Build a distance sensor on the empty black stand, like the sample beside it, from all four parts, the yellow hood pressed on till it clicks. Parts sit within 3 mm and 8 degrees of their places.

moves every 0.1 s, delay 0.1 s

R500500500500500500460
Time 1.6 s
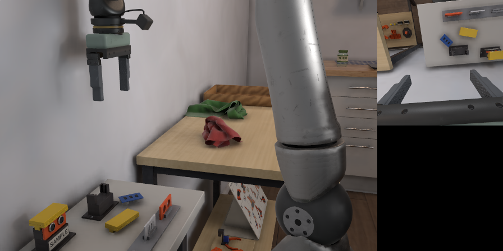C517 R457544452500600500471500404110e530485399

R501502498500500500460
R503506494500500500460
R507514485500500500489
R512523476
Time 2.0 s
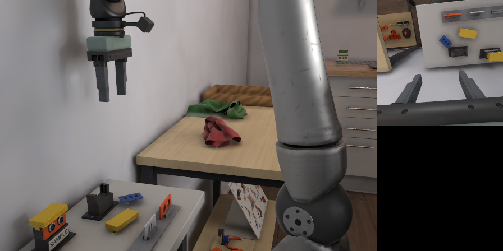C517 R458547449500600500471500404066e532484396

R515529470
R516531468
R517532467
R518533466
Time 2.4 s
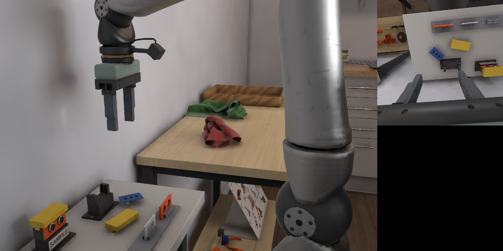C517 R465561435500600500471500404066e541482388

R517533466
R516533466
R517533466
R517533467
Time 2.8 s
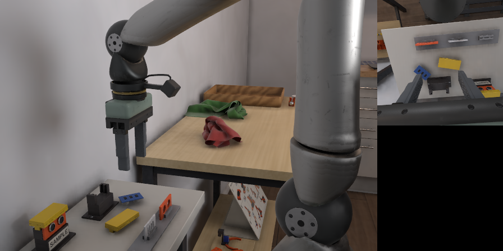C517 R473576420500600500471500404066e547482383

R516532469
R514530472
R510524480
R505516490
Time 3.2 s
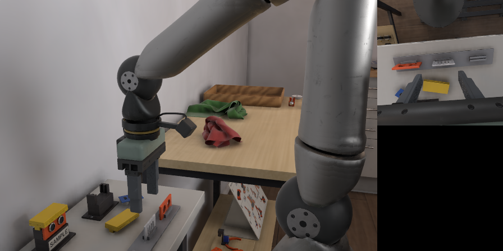C517 R479589408500600501471501404066e550482380

R502509497
R500503499500499500500
hold
hold
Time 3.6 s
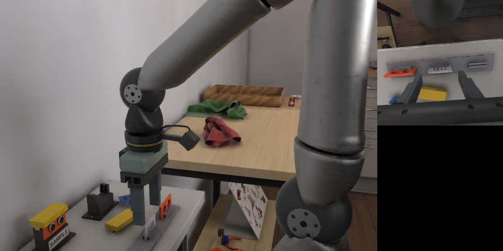C517 R479591407500600501471500404066e549482381

R500501500
R500504500
R500508500
R499510500
R499510500499500500500
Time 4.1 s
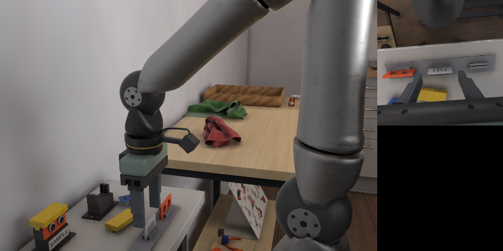C517 R479594407500600501471500404066e547482382

R500507500
R500504500
R500502500
hold
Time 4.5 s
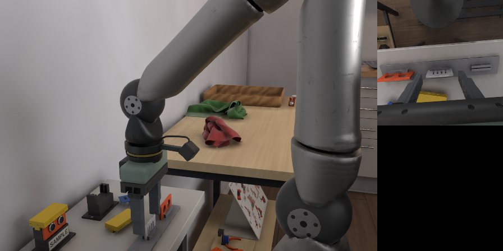C517 R479597407500600500471500404066e546482383

hold
R500500500500500500475
hold
hold
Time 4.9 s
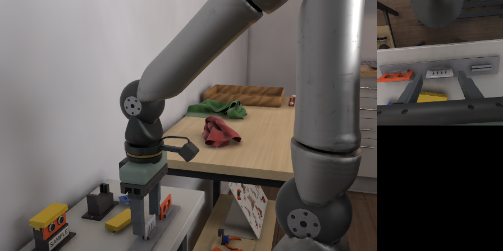C517 R479597407500600500471500404049e546482383

hold
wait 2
R500498500500500500490
R500495500
R500492500
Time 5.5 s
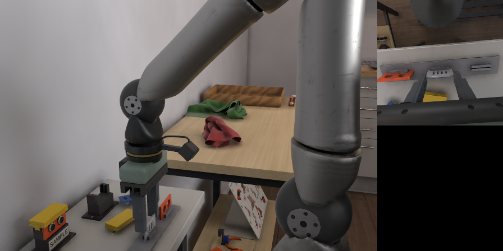C517 R479596407500600500471500404049e546482383

R500489501
R496489504
R490490508
R479490517
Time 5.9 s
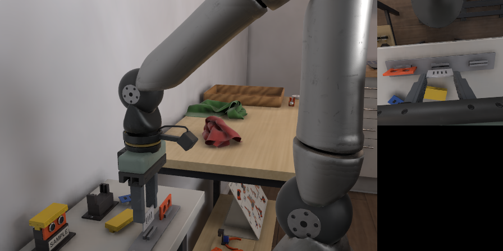C517 R477591409500600500471500404049e547482382

R468489527
R462490532
R461490533
R462490532501501500500
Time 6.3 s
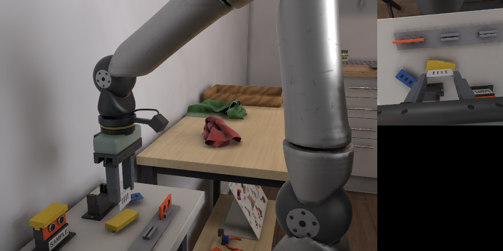C517 R461586422500600499471499404049e534483392

R465492530
R473495523
R483498514
R491501507
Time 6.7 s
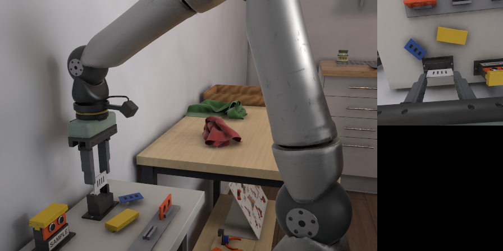C517 R449584433500600500471500404049e524486399

R495503504
R497502502
R499501501
hold
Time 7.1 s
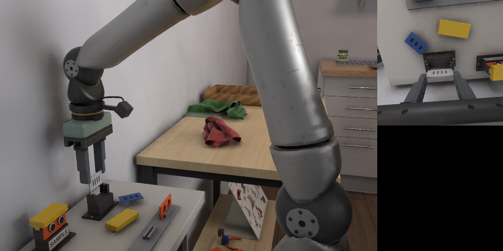C517 R448585434500600500471500404049e522487400

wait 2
R500500500500499500500
hold
R501501499
R501502499
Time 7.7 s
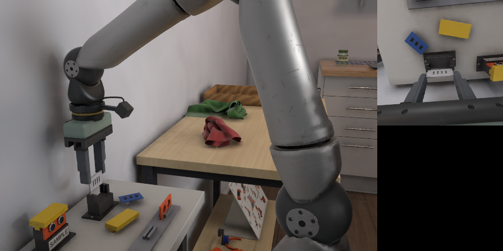C517 R448585434500600500471500404049e522487400

R500504500
R499506500
R500507500
R500508500
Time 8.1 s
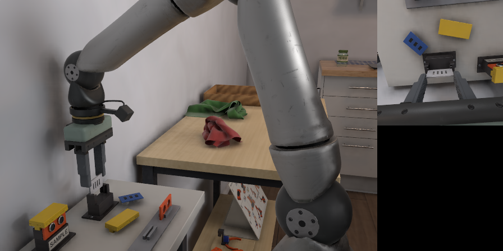C517 R448587434500600500471500404049e521487400

R500508500
R500507500
R500504500
R500502500
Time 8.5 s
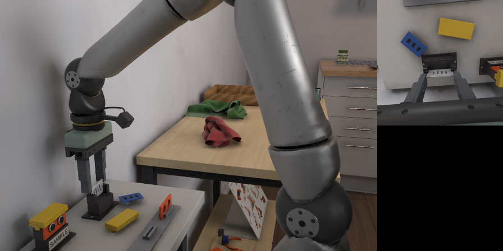C517 R448590434500600500471500404049e520488401

R500501500
hold
hold
R500500500500500500517
hold
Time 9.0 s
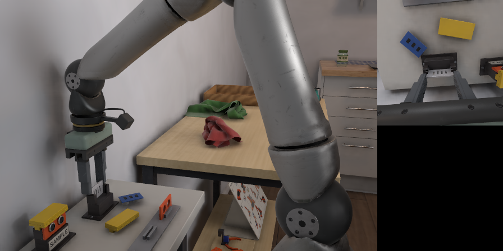C517 R448590434500600500471500404049e520488401

hold
hold
R500499500
R501494500500501501500
R503488501501503503500
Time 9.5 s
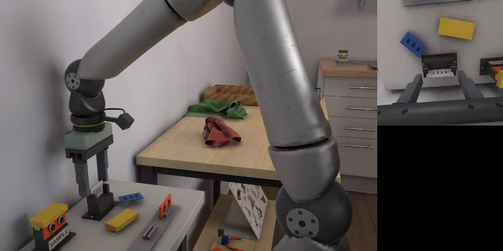C517 R448590434500600500471500404066e521487401

R510483502503510508500
R516481503506519514492
R524485503511527520500
R527493504515531522500
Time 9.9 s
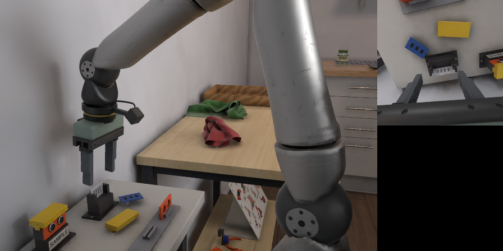C517 R453583435485598510451501413058e537483390

R523501503514526517500
R516508502511519512500
R513512502510516509500e508500485
R514512501510515508500
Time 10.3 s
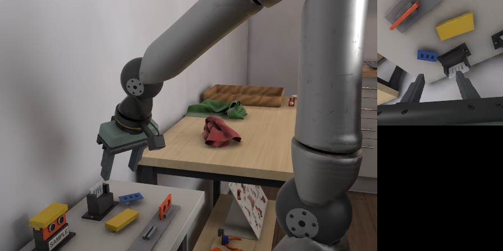C517 R463584436470588537423501436058e548482381

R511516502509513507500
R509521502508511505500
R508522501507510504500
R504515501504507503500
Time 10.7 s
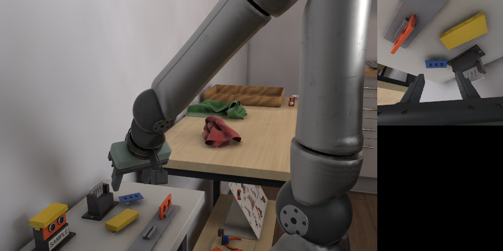C517 R468592436471579554413501451058e543482381

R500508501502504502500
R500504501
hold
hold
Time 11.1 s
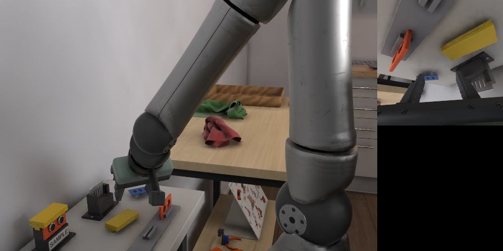C517 R469596436472577557410500456058e541482384

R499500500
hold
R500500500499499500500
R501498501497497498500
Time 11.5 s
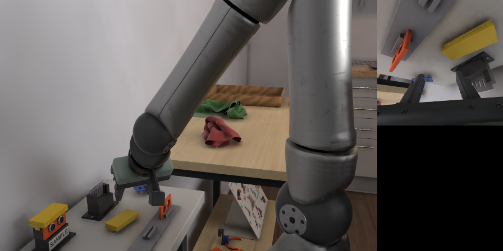C517 R468596436472577557410500456058e541482384

R501497503495495497508
R500497503492493495500
R500498504490491494500
R500498505490489494500
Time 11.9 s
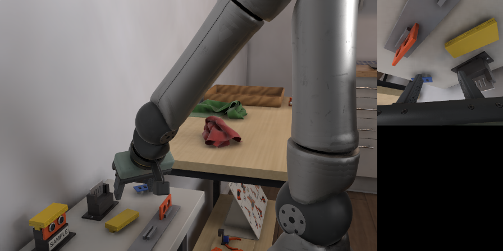C517 R469594437472584547414501448066e543482383

R501499505491489493500
R501499505490488491500
R500499506488485489500
R500500506487483488500
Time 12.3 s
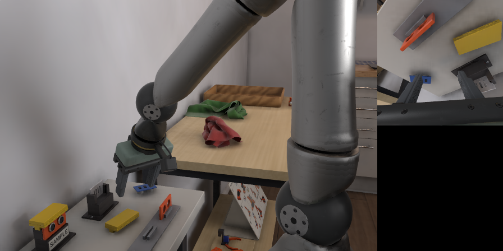C517 R469594440476593529425501434066e542482387

R501500506488482488500
R502499508490473488500
R502498510493462488500
R502499511497455492500
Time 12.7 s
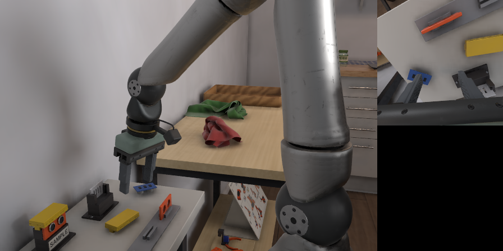C517 R469593443488599506454500411066e535484397

R502499510499451497500
R502498509500451500500
R501498509500451501500
R501499510499451501500
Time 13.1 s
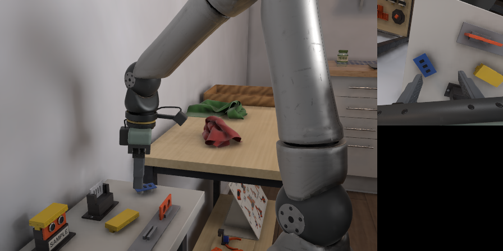C517 R470593448492600497526499403066e533485402

R501499511498452502500
R501499511492456508500
R502499511484462513500
R502499511476468514500e499516548
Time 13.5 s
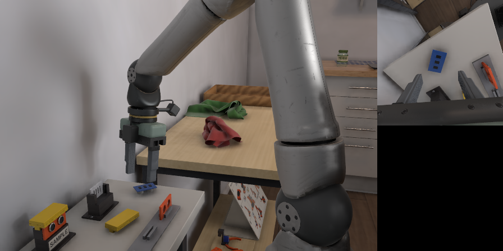C517 R470592452490598482582498443066e532487412

R502498510471473513500e498525562
R502499511469477511500e495533565
R501500509471480508500
R501503506478486504500
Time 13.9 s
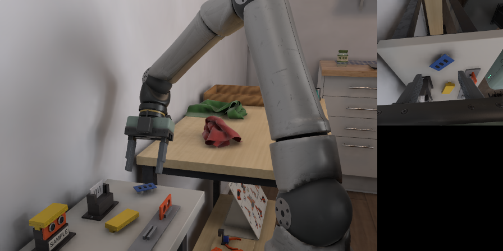C517 R471591457488578438598499480066e530501438

R501505503488492502500
R500504500495496501500
R500502500
hold
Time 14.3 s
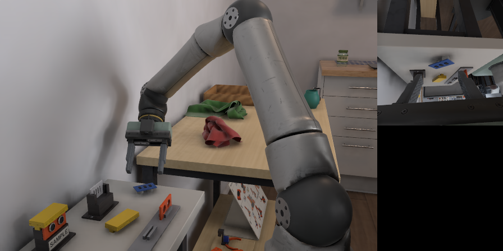C517 R471593458494566425600500492066e528507445

R500501500
hold
hold
R500501499502497500500
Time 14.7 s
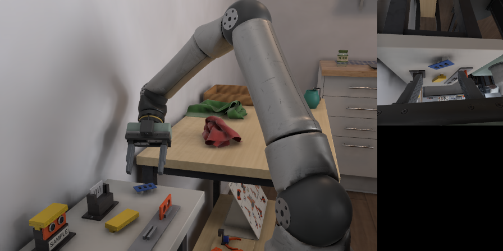C517 R471593458494566425600500491066e528507445

R500502499506492500500
R499505498514485500500
R499507497520478502500
R500508496523474505500
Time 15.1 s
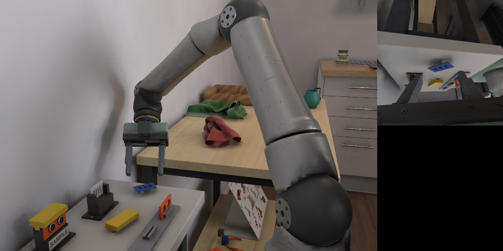C517 R471595457505577436600500509066e525503440

R501510497524473507500
R500511496518479506500
R500511496511488504500
R501509498505495502500
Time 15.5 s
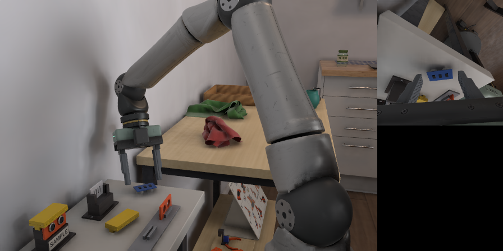C517 R471599455516593466591501542066e525497430

R501506498501499501475
R500503500500500500500
R500501500
R500500500
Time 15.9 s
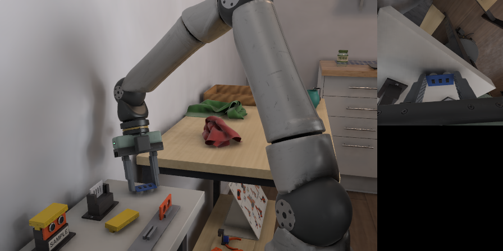C517 R472601455515594468589500545049e525497430

hold
R500500500500500500491
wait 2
R500496499502501501500
R500491498505504502500
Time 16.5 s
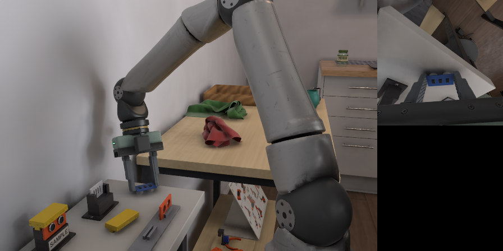C517 R472601455515594469590500544049e525496429

R501489495513510505500
R501490493520516507500
R502492491523522507500
R502497491524525505500
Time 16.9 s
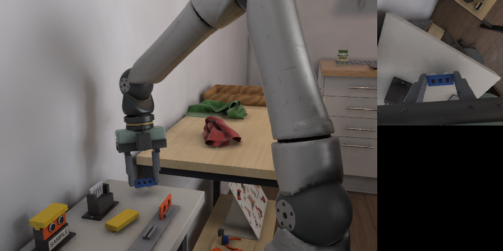C517 R472597452502600494598499522049e531487411

R502500491527519504500
R502500492530511502500
R502502492528509500500
R501504493525510500500
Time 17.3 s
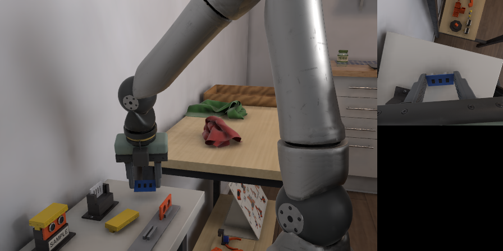C517 R473597448501594535600499499049e534484396

R500505495519509500500
R500504497512507500500
R500504499506504500500
R500504500503502500500
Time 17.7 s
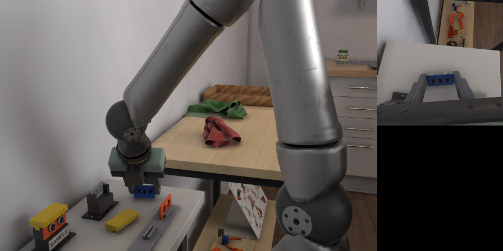C517 R473599447506585553599500489049e529484396

R500503500
R500502500500500499517
hold
hold
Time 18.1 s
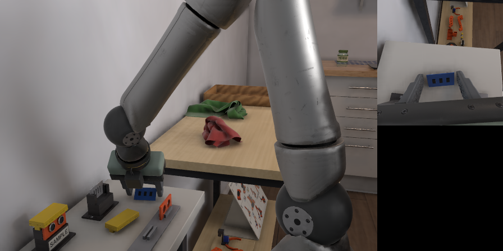C517 R473600447507584554599499489066e528485397

hold
hold
R500500500497500501500
R500500500492500501500
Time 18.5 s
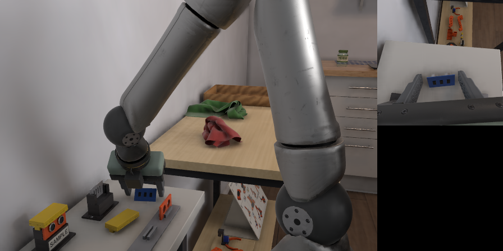C517 R473600447507585552599499489066e529485397

R501499500484500501500
R501498500476501502500
R500498501471501503500
R499499501469500504500
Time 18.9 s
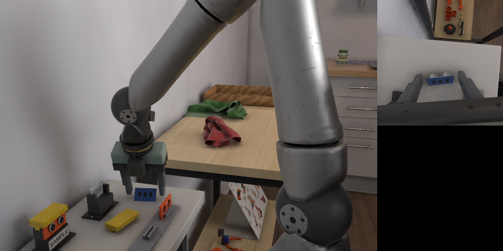C517 R473600447504597522599499488066e532484400

R499500500468500504500
R499499500468500504500
R499500500467500504500e498515547
R500500500467500504500
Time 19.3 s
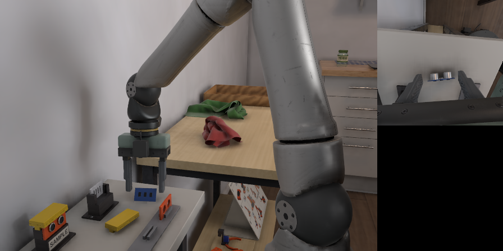C517 R473599447498596473599499488066e531489416

R500500500472500503500
R500500499478500502500
R500501500486500502500
R500501501493500501500
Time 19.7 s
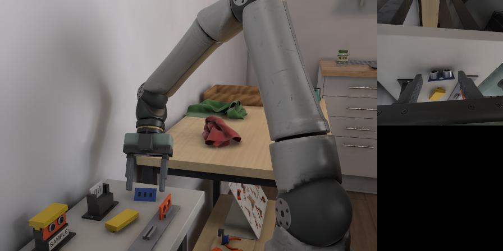C517 R473599447494582443599500488066e531496432

R500500499497500500500
hold
hold
R501501500500499500500
R502501499500498501500
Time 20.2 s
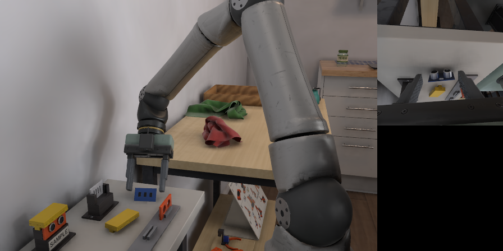C517 R473599447494580441599500489066e531497433

hold
R501500499501499500500
hold
R500500499500500500475
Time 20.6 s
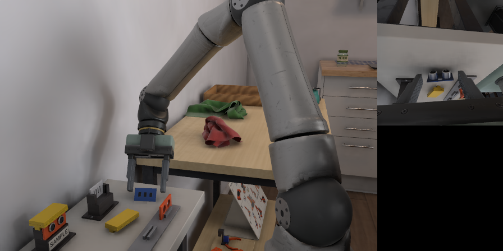C517 R473599446494581441600500491066e531497433

hold
R500501500
hold
R500500500500500500491
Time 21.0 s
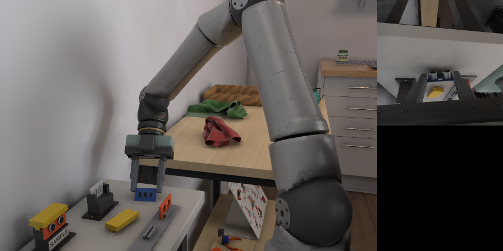C517 R473600446494580441600500491049e531497433

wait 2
R499495500501501500500
R498489499502505500500
R495481496504512499500
R492474494507520498500
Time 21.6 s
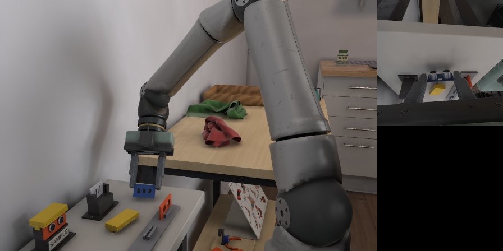C517 R472595446489582444598500481049e532494428

R488470492510530496500
R485471490512537494500
R483481488512540492500
R484491488511541490500
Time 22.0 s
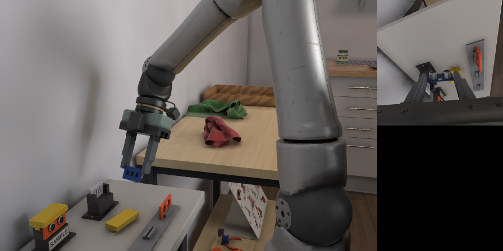C517 R466583442474592470575499434049e537484404

R485497490509540488500
R485499490507538488500
R485501490505537488500
R485500490504537487500
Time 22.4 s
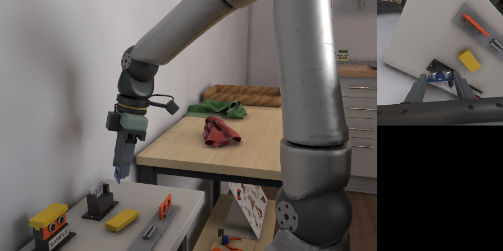C517 R460583437482598494525499403049e537483395

R486500491502535487500
R487501492500530489500
R490502493499523492500
R493503495499516495500
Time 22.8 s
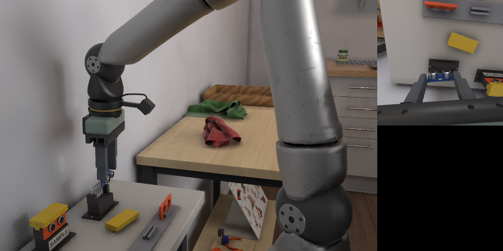C517 R454583434498600500480500402049e530485400

R495503496499509497500
R496503498499504499500
R497503498
hold
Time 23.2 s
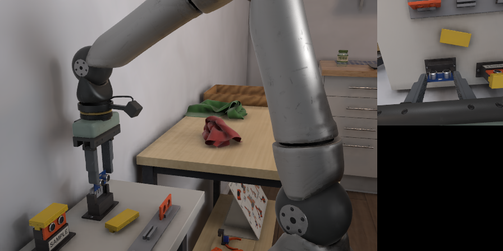C517 R452584432500600499472500404049e527486402

hold
hold
R500503500
R500505500
R500506500
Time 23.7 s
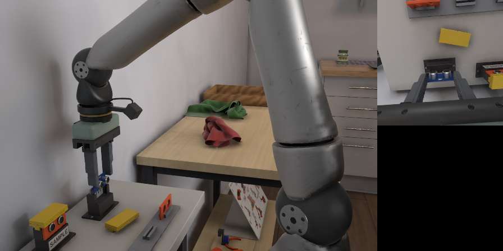C517 R452586432500600499472499404049e527486402

R500506500
R500507500
R500507500
R500507500
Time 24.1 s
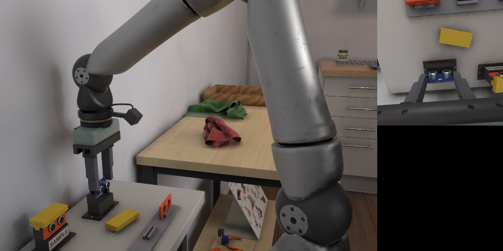C517 R452589432500600499472499404049e526486403

R500507500
R500505500
R500503500
hold
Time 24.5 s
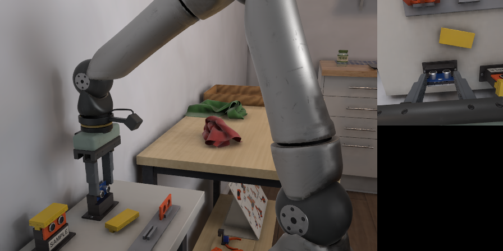C517 R452591432500600500472500404049e525487404

hold
R500502500500500500517
hold
hold
hold
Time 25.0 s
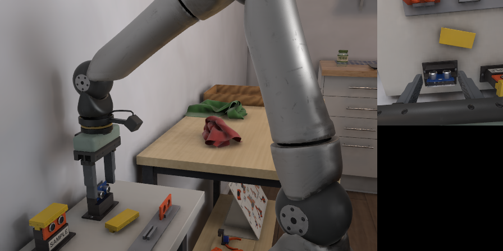C517 R452591432500600500472500404066e525487404

R501497500
R502492499
R509489498
R522489497
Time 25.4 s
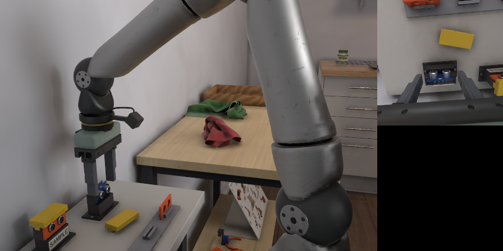C517 R454588432500600500472500404066e527486402

R535491496500500500512
R543495494
R545499493
R546501493
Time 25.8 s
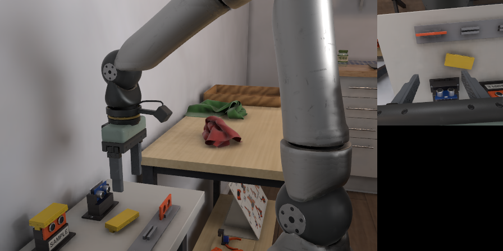C517 R472586429500600500472500404078e539482389

R543505494
R536510494
R525512496
R512510498
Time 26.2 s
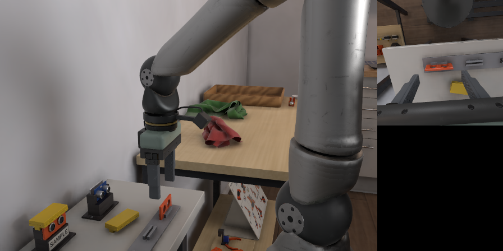C517 R487589427500600500472500404078e547482380

R503507500
R500503500
hold
hold
R500500500
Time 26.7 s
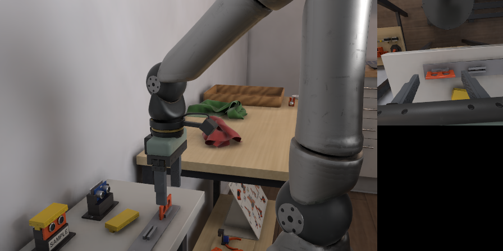C517 R488591427500600500472500404078e547482380

R500504500500501500500
R500510500
R500516500500501500500
R501520500
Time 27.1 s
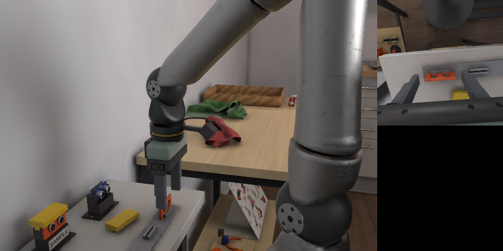C517 R488595426500600500470500404078e545482383

R500517500
R500511500
R500505500
hold
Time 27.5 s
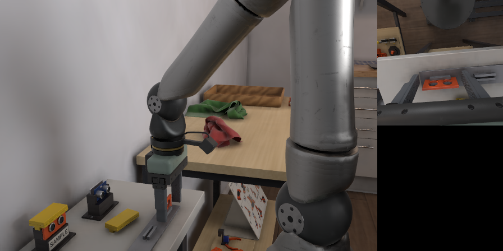C517 R488601427500600500470500405078e543482386

hold
R500500500501500500475
hold
hold
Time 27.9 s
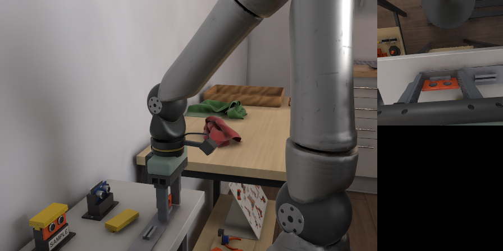C517 R488601426500600501470501405061e543482386

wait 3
R500498500
R500495500
R500491500
R499489500
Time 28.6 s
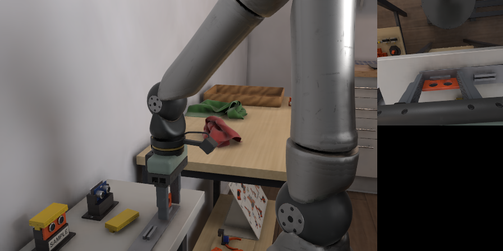C517 R488599426500600501470501405061e544482384

R494490501
R487492501
R472494503
R459495505499500500500
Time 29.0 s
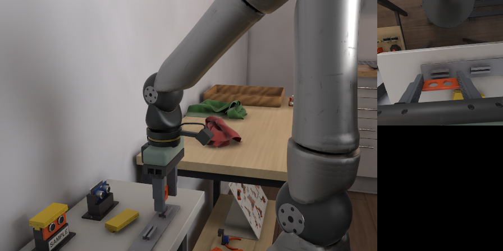C517 R484595427500600501470501405061e542482387

R452498506499499500500
R454499505e473507532
R464499504500500500500
R477499503
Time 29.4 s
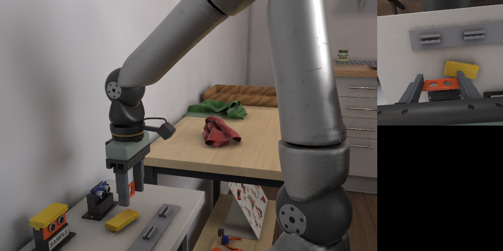C517 R464594430501600500471500404061e531485400

R487500501
R493501501
R496501501
hold
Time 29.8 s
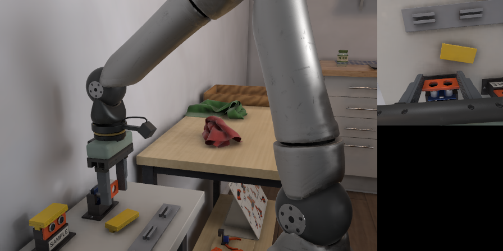C517 R459594430501600500471500404061e528486402

hold
hold
R498500501
R495500501
R494500501
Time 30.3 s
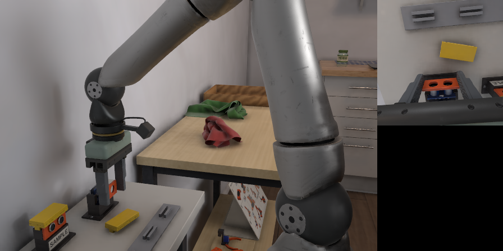C517 R458594431501600500471500404061e527486403

R495500501
R495501502
R495501501
hold
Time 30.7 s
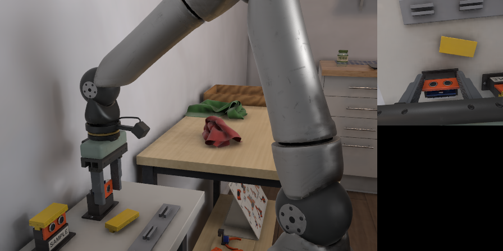C517 R455594431501600500471500404061e526487404

hold
R500500500
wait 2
R500500501
R500500502500500500517
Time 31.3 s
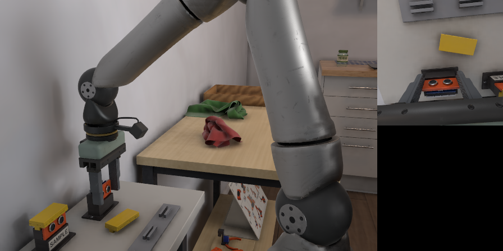C517 R455594431501600500471500404061e526487405

hold
R500500500
hold
R500499500
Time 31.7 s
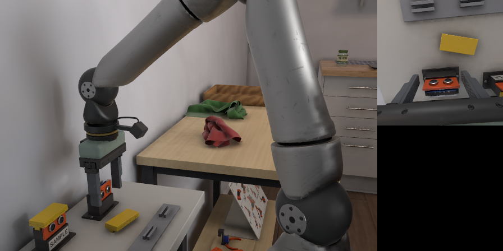C517 R455594432501600500471500404078e526487405

R501493499
R503488496500501500500
R509490487500506500500
R516497478500511500510
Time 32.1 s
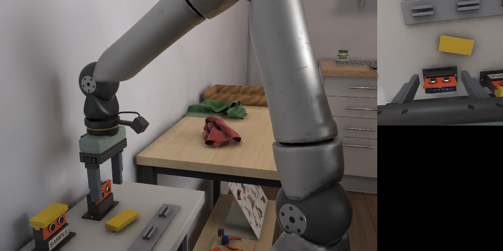C517 R457591429501600500467500406078e529485401

R521505473500514500500
R521511474500514500500
R514513482500509500500
R506510491500504500500
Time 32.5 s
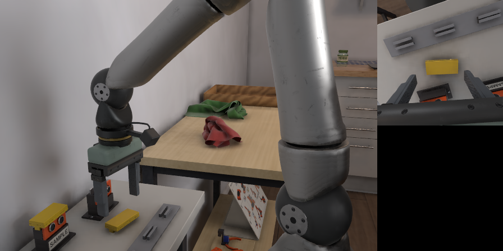C517 R465595418500600500450500413088e534483393

R501506497
hold
hold
hold
R500504501
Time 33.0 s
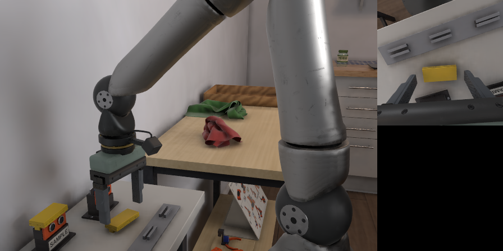C517 R465596418500600500449500414088e533483394

R499509502500501501500
R499511501
R500511500
R500508500
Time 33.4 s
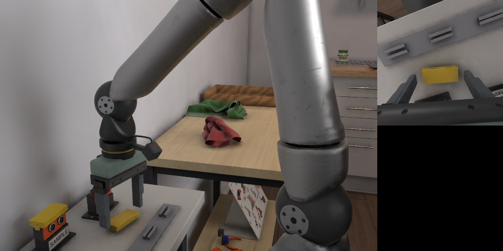C517 R465600418500600500448500414088e531484396

R499505500
hold
hold
R501500500501500500472
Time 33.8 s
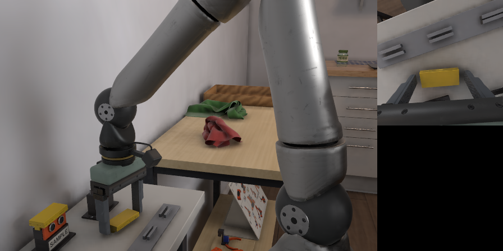C517 R465602418500600500449500414088e530484397

hold
R500500500
hold
hold
hold
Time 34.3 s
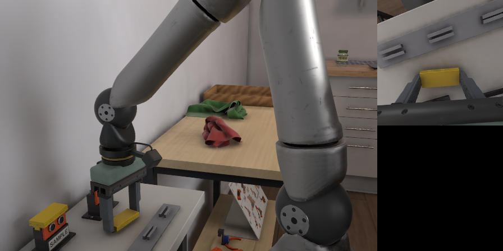C517 R465602418500600501449500414068e530484397

R500494501
R499487502500499500500
R495475504500497500500
R491466508500496500500
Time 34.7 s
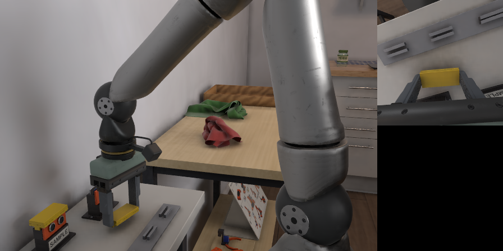C517 R464596419499600501450500413068e533483394

R486466514499493500500
R481473520499490500500
R478486523500489500500
R479497522500489500500
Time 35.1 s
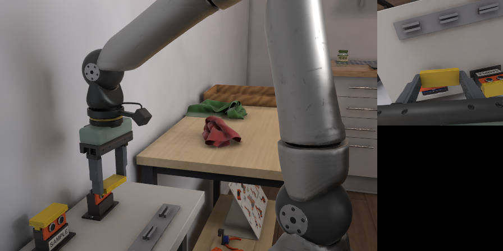C517 R456584427499600500463500407068e531484397

R483502516500492500500
R490503510501495500500
R495503505
R497503503
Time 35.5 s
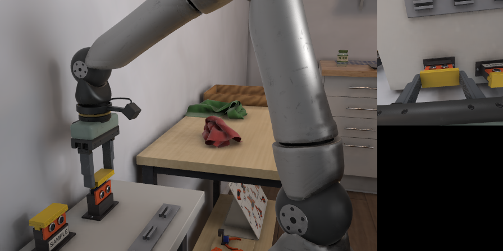C517 R451585432500600500471500404068e527486402

R498503501
hold
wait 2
R500501501
R500501501500500501500
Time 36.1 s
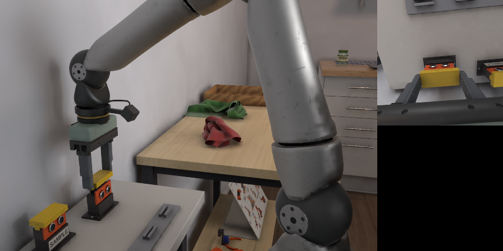C517 R451586433499600500471500404068e526486403

R500502501
R500503500
R500505500
R500506500
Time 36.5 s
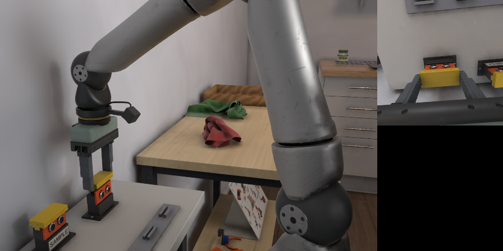C517 R451587433499600500471500404068e526486403

R500506500
R500506500
R500504500
R500503500
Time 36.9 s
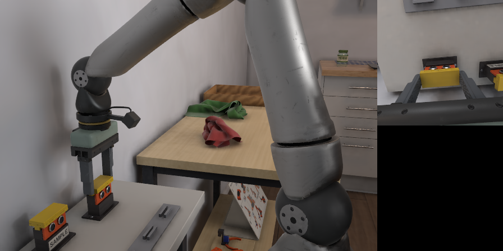C517 R451589433499600501471500404068e525487404

R500502500
R501501500
R501500500
R500498500
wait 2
R500499500
R500500500500500500520
hold
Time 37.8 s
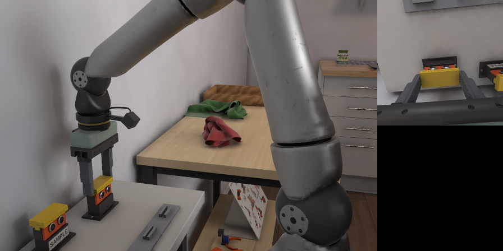C517 R451589433499600501471500404068e525487404

R500501500
hold
R501499500
R501493500
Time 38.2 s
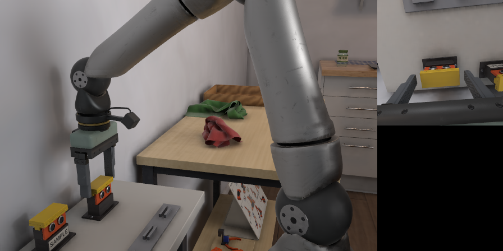C517 R451589433499600501471500404088e525487404

R503485499500500501500
R511473497501500504500
R519463494502500506500
R523462493502500506500
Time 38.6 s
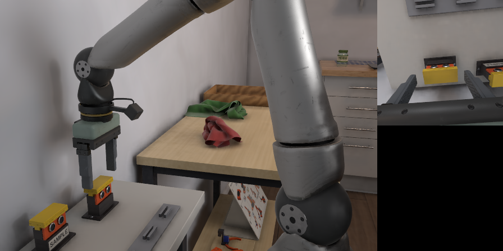C517 R454580432495600502471500404088e534483395

R522467494501500506500
R516477496501500504500
R509487497501500502500
R503496499
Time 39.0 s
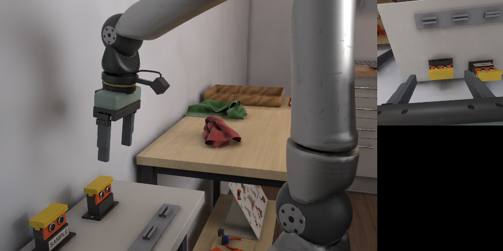C517 R462568430487599504471500404088e544482383

hold
hold
R500500500
hold
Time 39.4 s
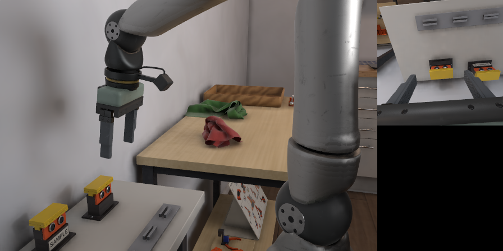C517 R463567429487599504471500404088e544482383

hold
hold
hold
hold
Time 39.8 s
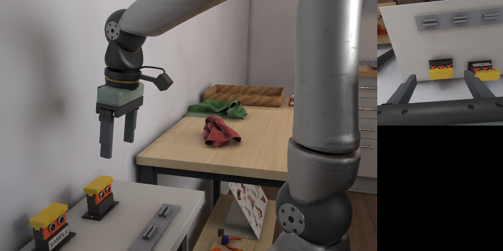C517 R463567429487599504471500404088e544482383

hold
hold
hold
hold
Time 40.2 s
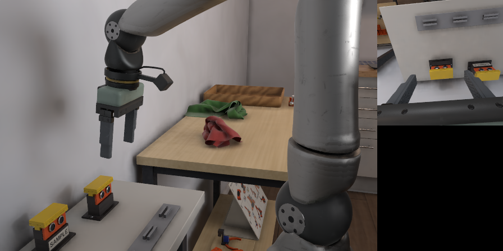C517 R463567429487599504471500404088e544482383

done
